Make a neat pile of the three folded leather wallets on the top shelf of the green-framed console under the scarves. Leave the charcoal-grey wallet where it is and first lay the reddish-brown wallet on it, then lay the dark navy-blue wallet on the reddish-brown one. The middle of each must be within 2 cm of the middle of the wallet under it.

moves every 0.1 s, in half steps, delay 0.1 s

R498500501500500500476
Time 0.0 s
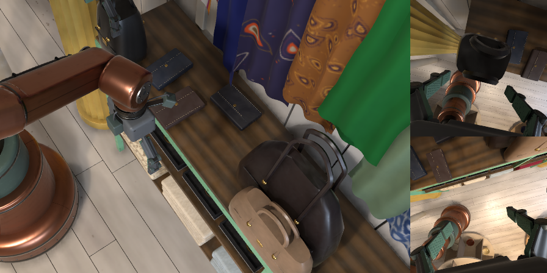C563 R479754371500600500559500419138e419646319 L447771480500600500559500419138e380715538

R502510513502500499500 L487488499
R506524532504500495500 L470470494e490478518
R514546555508500490500 L445448488e485450531
R521564577511500483500 L421434485e481442536
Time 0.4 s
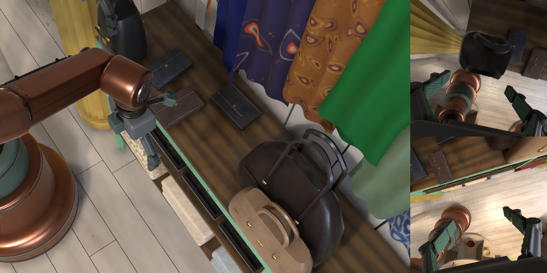C563 R480757374501600501559500419121e421648318 L445768479500600500559500419138e379714539

R524574592514500481500 L404440481e474444541
R525578601515500479500 L395456482e470444541
R525578601516498477500 L403478487e467456541
R526580602518500476500 L421492492e474474529
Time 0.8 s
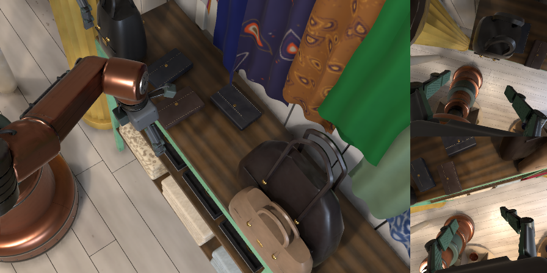C563 R484770389512599508559500419114e431667313 L429759476501600500559500419138e375705546

R528578601518500476500 L447500496
R527578604518500476500 L473500499
R527578604517500475500
R526578602517500475500
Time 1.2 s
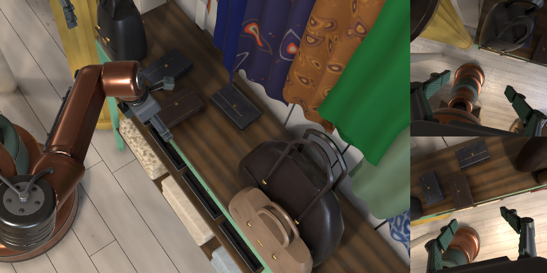C563 R489783406524595518559500419114e440701312 L420758475501600500559500419138e371701550

R525576601516500477500
R523574595515498479500
R520566582512498482500
R516554566510498486500
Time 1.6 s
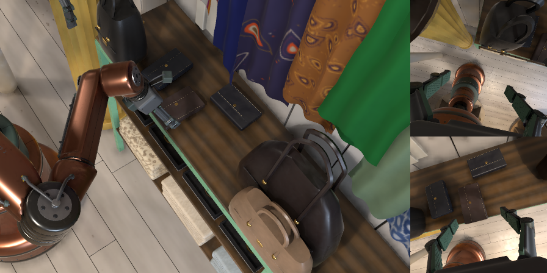C563 R493796423536590526559500419114e443727320 L420758475500600500559500419138e371701550

R511534543508500490500
R505516523
hold
hold
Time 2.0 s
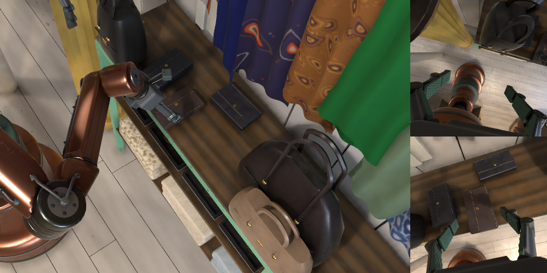C563 R495802430540587530559500420114e442739326 L420758475500600500559500419138e371701550

R500504500
R500526500
R500550500
R500564500
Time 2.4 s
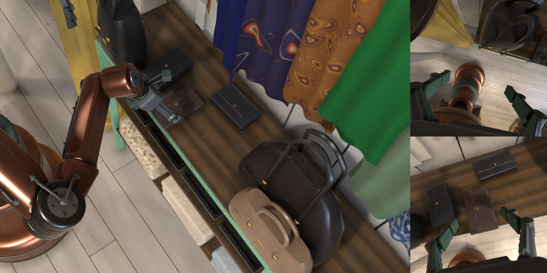C563 R495805430540587530559500420114e442740326 L420758475500600500559500419138e371701550

R501558502500500500464
R500540500
R498520501
R500506500
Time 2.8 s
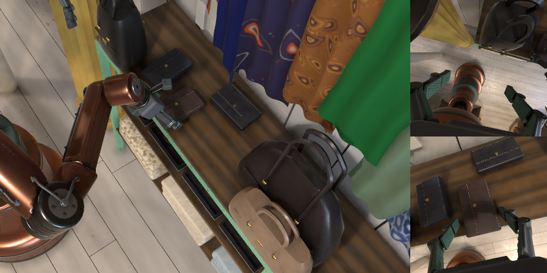C563 R496814430540587530559500420105e439745327 L420758475500600500559500419138e371701550

hold
hold
R500496500
R498482501
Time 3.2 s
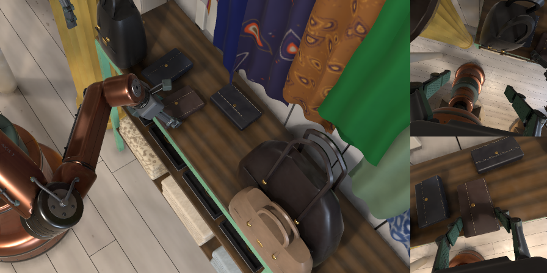C563 R496814430540587530559500420089e439746328 L420758475500600500559500419138e371701550

R499464503
R499442503
R501432502
R500448500
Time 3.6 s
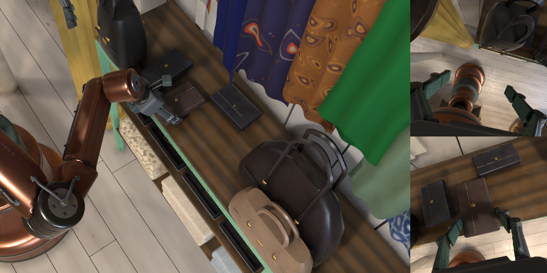C563 R495808431540587530559500420089e440743327 L420758475500600500559500419138e371701550

hold
hold
hold
R513498506499510498500e508508516
R529498512499522498500e515520533
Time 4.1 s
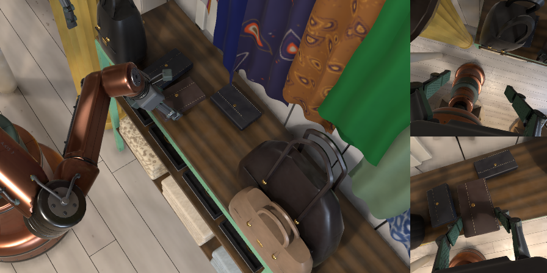C563 R496803431540587530559500420089e442740326 L420758475500600500559500419138e371701550

R547500517500534500500
R554500520500542500500
R555498519500546500500
R553496518501546497500
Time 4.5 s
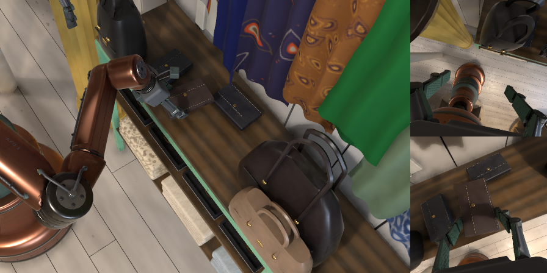C563 R501803433544587524548500412089e445744334 L420758475500600500559500419138e371701550

R550498518501546497500
R548500519501546497500
R548500519500546500500
R549500516500546500500
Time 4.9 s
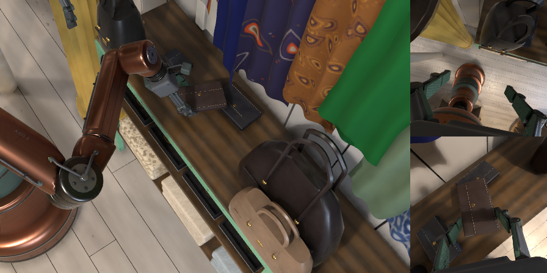C563 R511803436549587510518501402089e448751347 L420758475500600500559500419138e371701550

R549500516499546498500
R547502517499546498500e519508583
R545500518499546498500
R545500518501546497500
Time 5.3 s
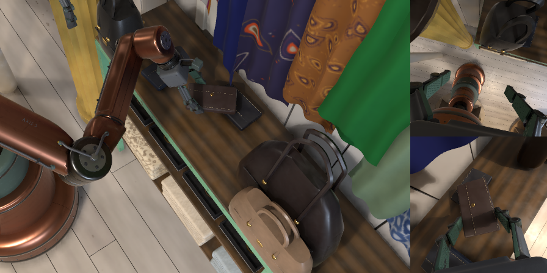C563 R520804439549587495490500400089e451754362 L420758475500600500559500419138e371701550

R547498517502546499500
R549496516502546499500
R550494518500546500500
R551494519499544498500
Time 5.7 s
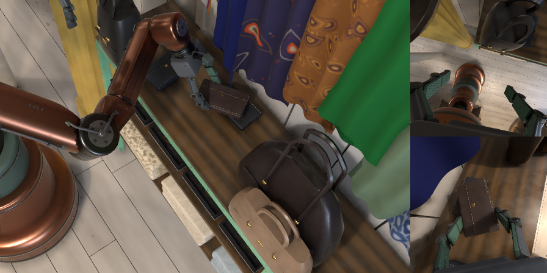C563 R529804442546587482463500407089e454754378 L420758475500600500559500419138e371701550

R554494520499544498500
R553496518501542497500
R546504515501536497500
R535512513501528497500
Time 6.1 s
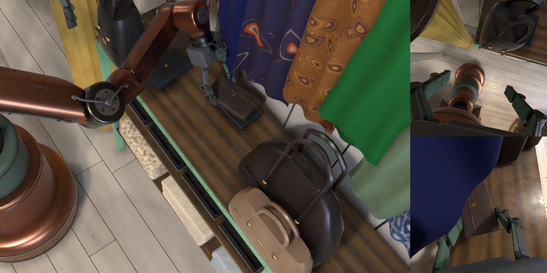C563 R538803445539587469439500421089e456749397 L420758475500600500559500419138e371701550

R520524509
R509530503
R502526499
R500514500502500499523
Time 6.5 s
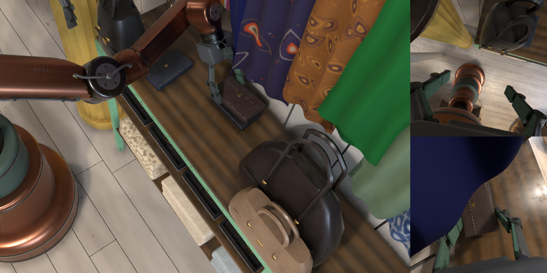C563 R542807447535587465429500429089e455744409 L420758475500600500559500419138e371701550

R500506500500500500500
R498504501
hold
hold
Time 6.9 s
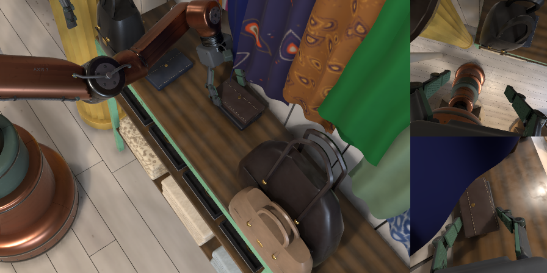C563 R542809447535587465429500429101e455745409 L420758475500600500559500419138e371701550

hold
hold
hold
hold
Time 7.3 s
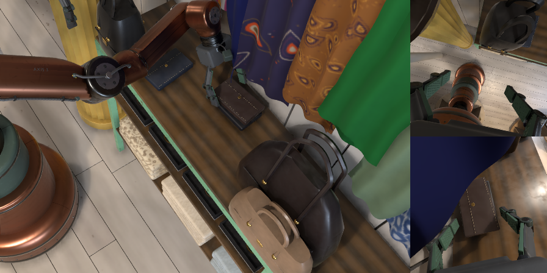C563 R542809447535587465429500429112e455745409 L420758475500600500559500419138e371701550

hold
hold
hold
hold
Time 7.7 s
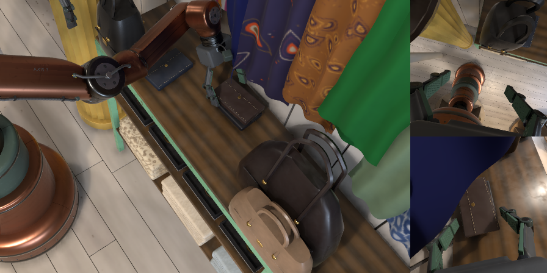C563 R542809447535587465429500429112e455745409 L420758475500600500559500419138e371701550

hold
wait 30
R499478498
R497458499500498500500
R488450508502492499500e513498465
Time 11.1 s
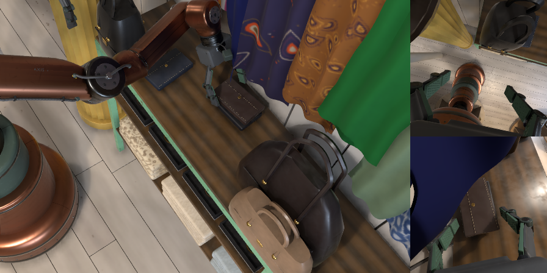C563 R542808447536587465429500429112e455745409 L420758475500600500559500419138e371701550

R477462515501482497492
R464478521499472496500
R456490528499462496500
R455494529499456496500
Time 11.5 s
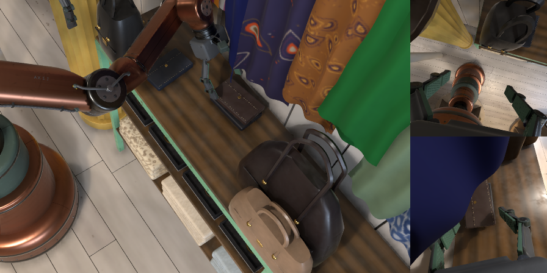C563 R538801450541586470438502421104e456747401 L420758475500600500559500419138e371701550

R454498532499454496500
R458496530498454494500
R458498530499454496500
R459496529499454496500e497510444
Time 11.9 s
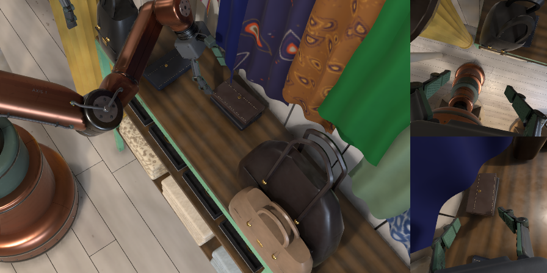C563 R530801455551584482462503407104e455752391 L420758475500600500559500419138e371701550

R459498529499454496500e498504446
R459498529499454496500
R459498529499454496500
R459498532501454494500
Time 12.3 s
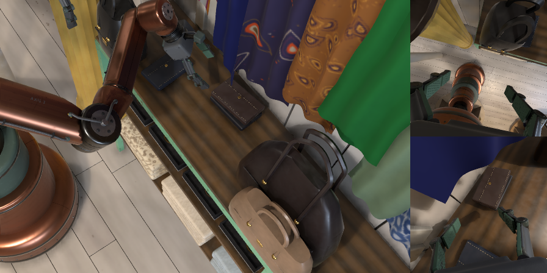C563 R523800461557582497490504401104e454754381 L420758475500600500559500419138e371701550

R460500531501454494500
R460502531501454494500
R461502532499454496500
R460502533499454496500e501490461
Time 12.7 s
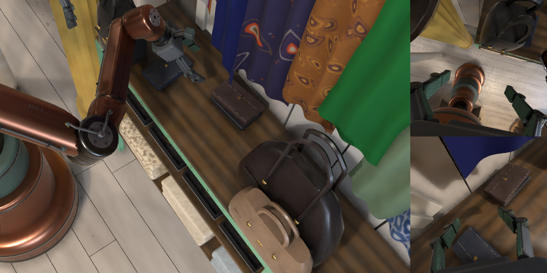C563 R516800466558580514518504402104e453754373 L420758475500600500559500419138e371701550

R460504533501454494500e504488462
R460504533501452494500
R460506533501452494500
R459504536501454494500
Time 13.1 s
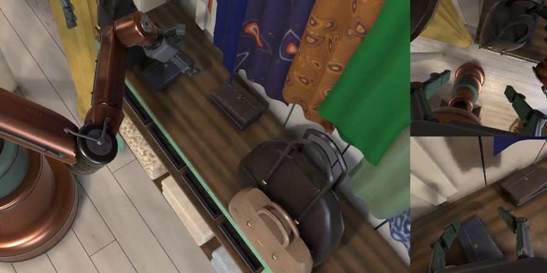C563 R509801472555578529545502411104e453753367 L420758475500600500559500419138e371701550

R458506534499458496500
R462506530499464496500
R469504522501472497500
R481502515
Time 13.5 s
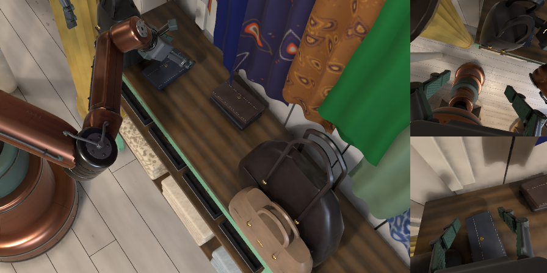C563 R503802477549577541563500423104e454751363 L420758475500600500559500419138e371701550

R491500508502492499500
hold
hold
hold
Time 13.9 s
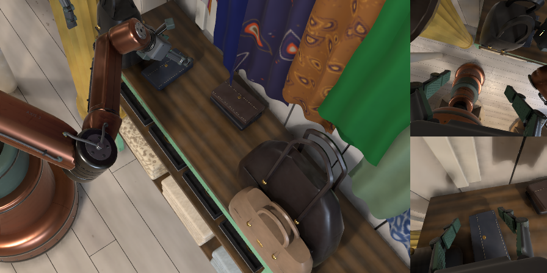C563 R501802479547576545569500428104e454751362 L420758475500600500559500419138e371701550

R501524497
R501550497
R499566496
R501558494500500500474
R501538494
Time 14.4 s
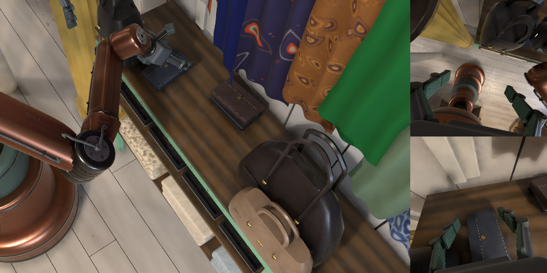C563 R501808479547576545569500428104e452754362 L420758475500600500559500419138e371701550

R501520497e498502501
hold
R500504500
hold
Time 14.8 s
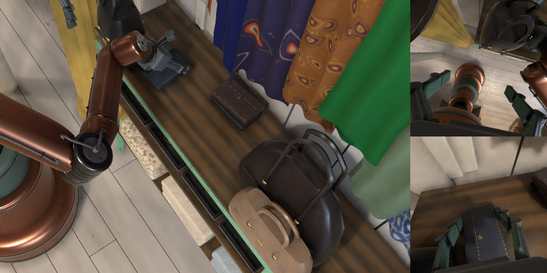C563 R502814478547576545569500428089e450756362 L420758475500600500559500419138e371701550

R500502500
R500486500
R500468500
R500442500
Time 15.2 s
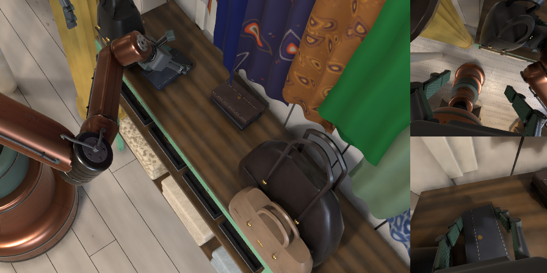C563 R501814478547576545569500428089e451755362 L420758475500600500559500419138e371701550

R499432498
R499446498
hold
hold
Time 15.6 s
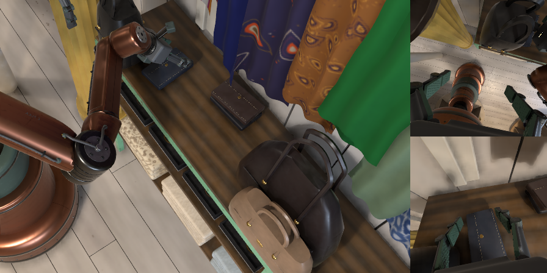C563 R501804478547576545569500428090e453751361 L420758475500600500559500419138e371701550

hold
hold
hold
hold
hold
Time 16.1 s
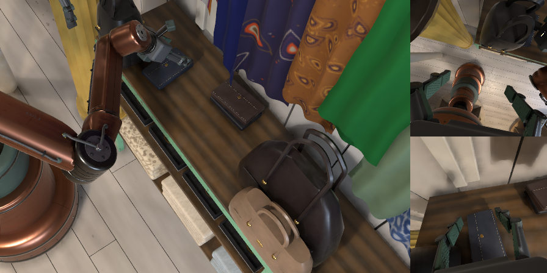C563 R501803478547576545569500428090e453751361 L420758475500600500559500419138e371701550

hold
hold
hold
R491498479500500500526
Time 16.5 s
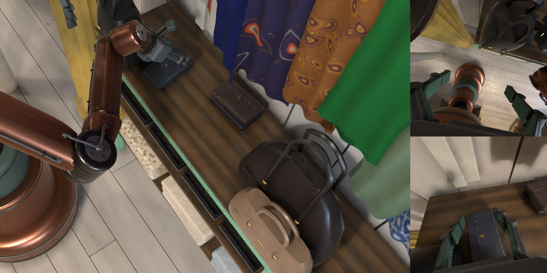C563 R501803478547576545569500428078e453751361 L420758475500600500559500419138e371701550

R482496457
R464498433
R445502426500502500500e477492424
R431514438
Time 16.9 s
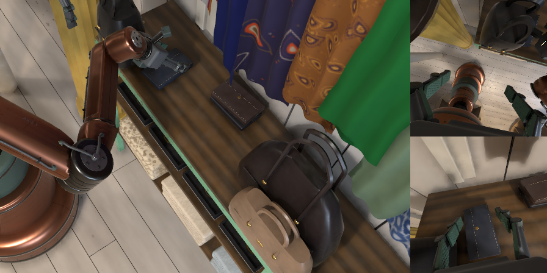C563 R498802470547576545569500428096e452750355 L420758475500600500559500419138e371701550

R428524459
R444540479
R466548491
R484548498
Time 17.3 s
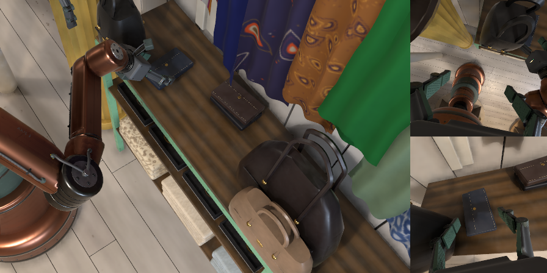C563 R487807463547576544568500427104e447752346 L420758475500600500559500419138e371701550

R494540499500500500474 L500500500
R498526501
R500514500
R498506501
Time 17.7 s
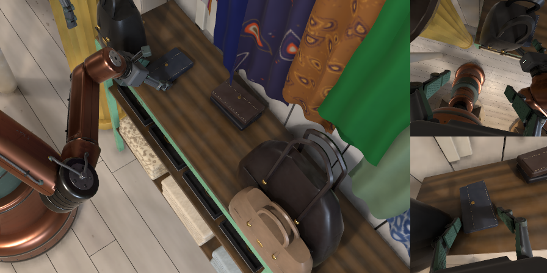C563 R486814463547576544568500427097e444756346 L420758475500600500559500419138e371701550

hold
hold
R499498498
R499484498
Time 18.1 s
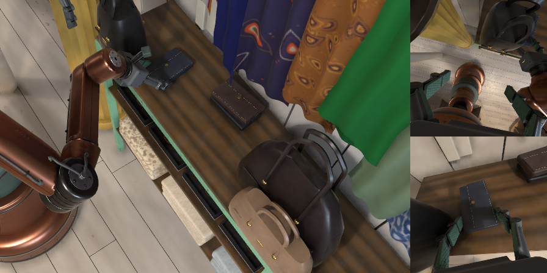C563 R486814463547576544568500427089e443757346 L420758475500600500559500419138e371701550

R500466500
R501442502
R501434502
R500448500
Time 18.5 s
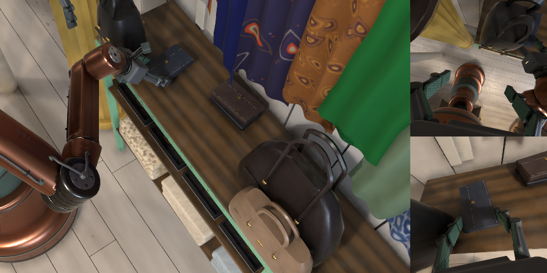C563 R486808463547576544568500427089e445755346 L420758475500600500559500419138e371701550

R498472501
Re507490500
hold
hold
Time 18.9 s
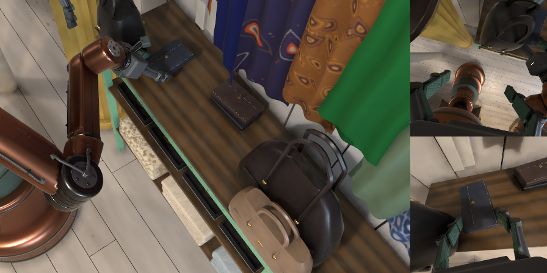C563 R485803463547576544568500427089e447752345 L420758475500600500559500419138e371701550

hold
R514492493500512500500
R532488486500522500500
R548484478500536500500
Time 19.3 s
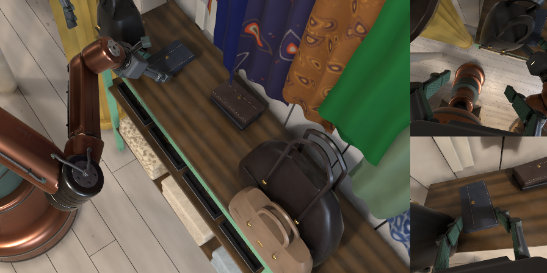C563 R486803463548576543567500426089e447751346 L420758475500600500559500419138e371701550

R556482476500542500500
R556482473500546500500
R556480473499546498500
R552482473499548498500
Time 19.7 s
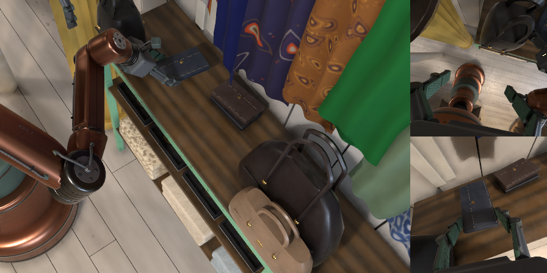C563 R496800458557577529546501411089e448754350 L420758475500600500559500419138e371701550

R551482476499548498500
R550484477499548498500e509510551
R551484476499546498500
R551486476499546498500
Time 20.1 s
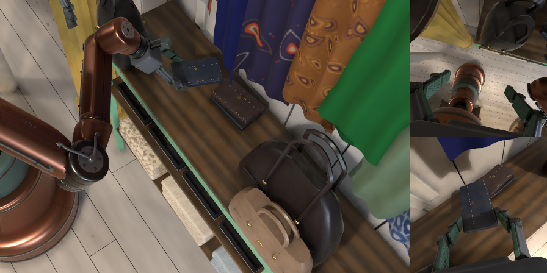C563 R505797454563577512518500402089e449756358 L420758475500600500559500419138e371701550

R551488479500546500500
R551488479502548499500
R549488480500548500500
R550490482499546498500
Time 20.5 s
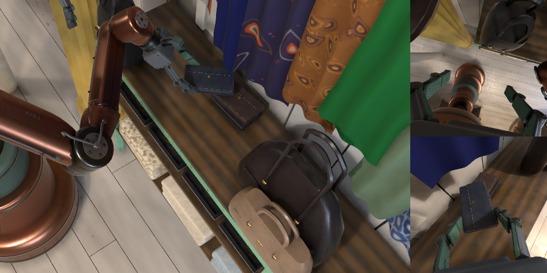C563 R515795450564577494490500401089e450757368 L420758475500600500559500419138e371701550

R553492482499546498500
R555496486499546498500e515486571
R556498490499546498500e514480577
R556500497499546498500e513474587
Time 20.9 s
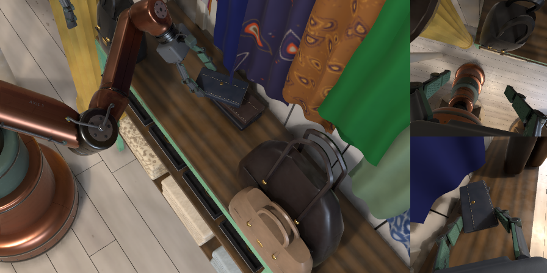C563 R524794447559577476462500407089e452757380 L420758475500600500559500419138e371701550

R557502503501546497500e511470598
R558508512502546499500
R556514521502544499500
R547522522502538499500
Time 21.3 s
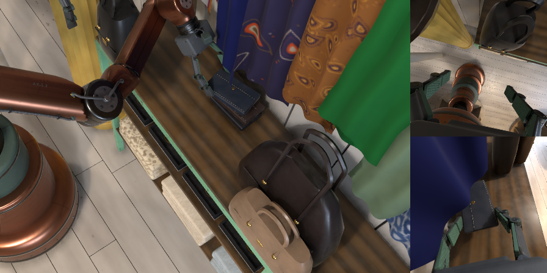C563 R534795447549577459437499422089e454751397 L420758475500600500559500419138e371701550

R535528520501532497500
R520534513
R510536508501508497500
R504528502
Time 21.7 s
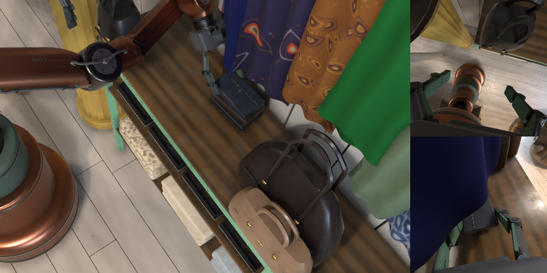C563 R540800451542577451424499435089e453743417 L420758475500600500559500419138e371701550

R500516500500500500523
R500506500
R498504501
hold
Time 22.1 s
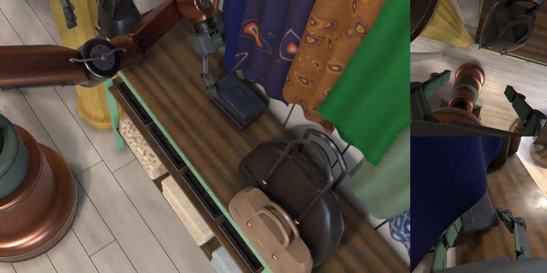C563 R540804451542576451424499435101e451743420 L420758475500600500559500419138e371701550

hold
hold
hold
R500500500
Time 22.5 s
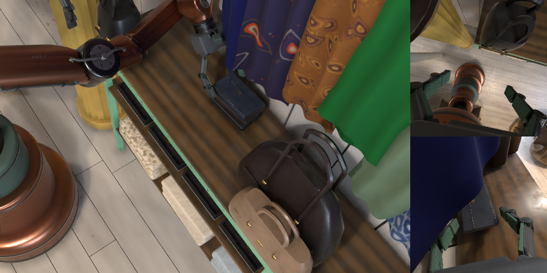C563 R540804451542576451424499435112e451743420 L420758475500600500559500419138e371701550

hold
hold
hold
hold
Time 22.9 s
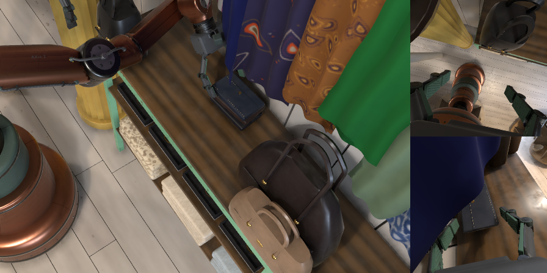C563 R540804451541576451424499435112e451743420 L420758475500600500559500419138e371701550

hold
hold
hold
hold
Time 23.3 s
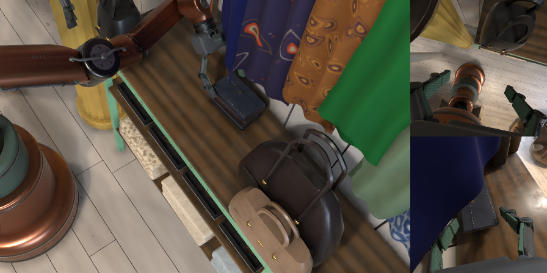C563 R540804451542576451424499435112e451743420 L420758475500600500559500419138e371701550

hold
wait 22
R500476500
R496456498
R478450488
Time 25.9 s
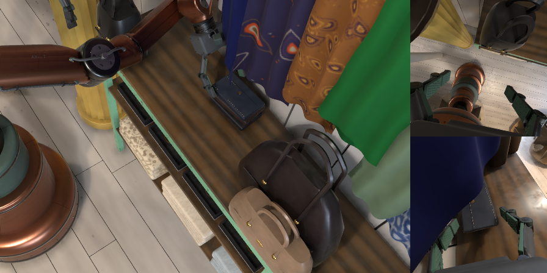C563 R540803451541576451424499435112e451743420 L420758475500600500559500419138e371701550

R452464474
R425476454500500500500e502558394
R409480437e494564385
R421478441e493548405
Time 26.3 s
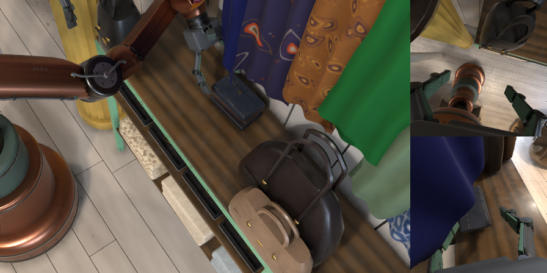C563 R534796448542577452424500435112e453748408 L420758475500600500559500419138e371701550

R447470466500500500500e520494425
R465472475e556428428
R471474474497502502500e559414433
R469480467e546426442
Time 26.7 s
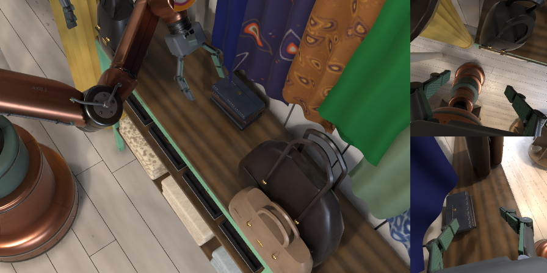C563 R523791440544576453425502433112e456750392 L420758475500600500559500419138e371701550

R469476470e534436454
R470462472e536422453
R471454474e534416457
R480464480e524436470
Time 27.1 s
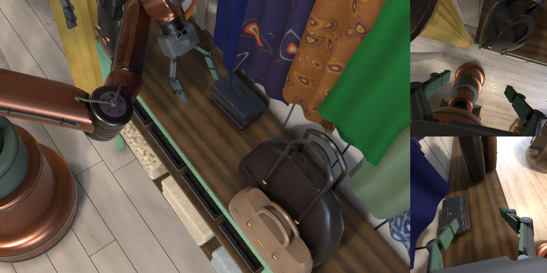C563 R518787435543576451425500434112e463737382 L420758475500600500559500419138e371701550

hold
hold
hold
R498500501500502500500
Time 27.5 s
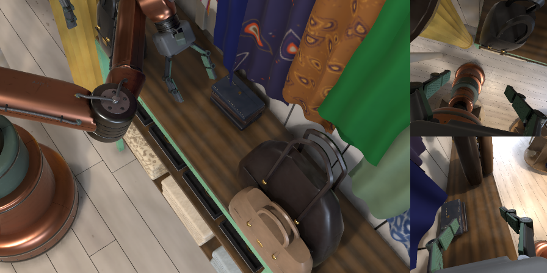C563 R515783433543576451425500434112e466729378 L420758475500600500559500419138e371701550

hold
hold
hold
hold
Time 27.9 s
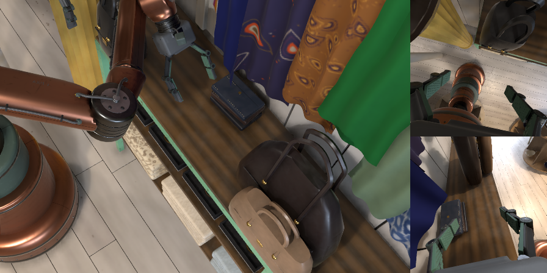C563 R515783433542576451424500435112e466729378 L420758475500600500559500419138e371701550

hold
hold
R500498500
hold
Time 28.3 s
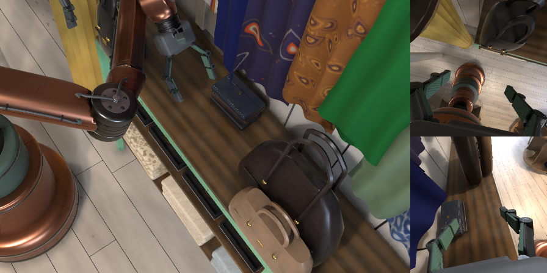C563 R515783433542576451424500435112e466729378 L420758475500600500559500419138e371701550

hold
hold
hold
hold
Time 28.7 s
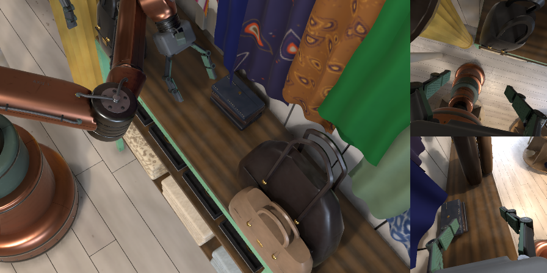C563 R515783433542576451424500435112e466729378 L420758475500600500559500419138e371701550

hold
hold
hold
hold
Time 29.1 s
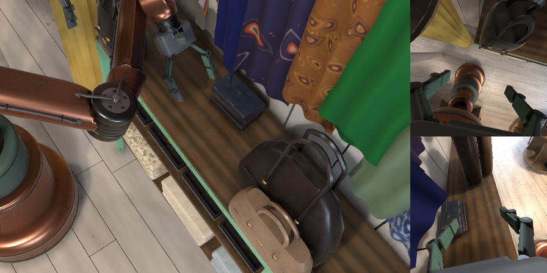C563 R515783433542576451424500435112e466729378 L420758475500600500559500419138e371701550

hold
hold
hold
hold
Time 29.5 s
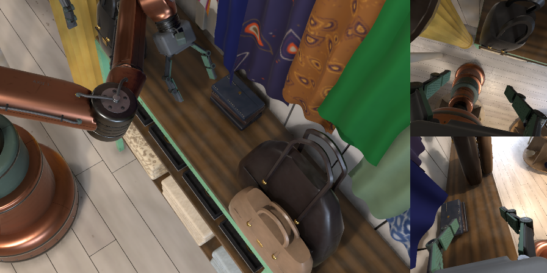C563 R515783433542576451424500435112e466729378 L420758475500600500559500419138e371701550

hold
hold
hold
hold
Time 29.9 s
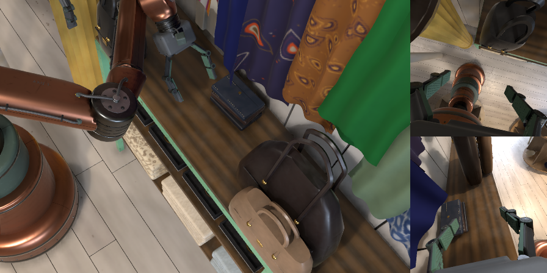C563 R515783433542576451424500435112e466729378 L420758475500600500559500419138e371701550

hold
hold
hold
hold
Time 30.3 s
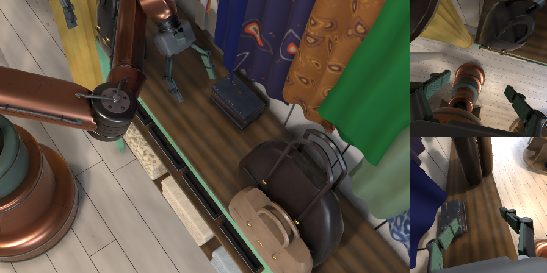C563 R515783433542576451424500435112e466729378 L420758475500600500559500419138e371701550

done
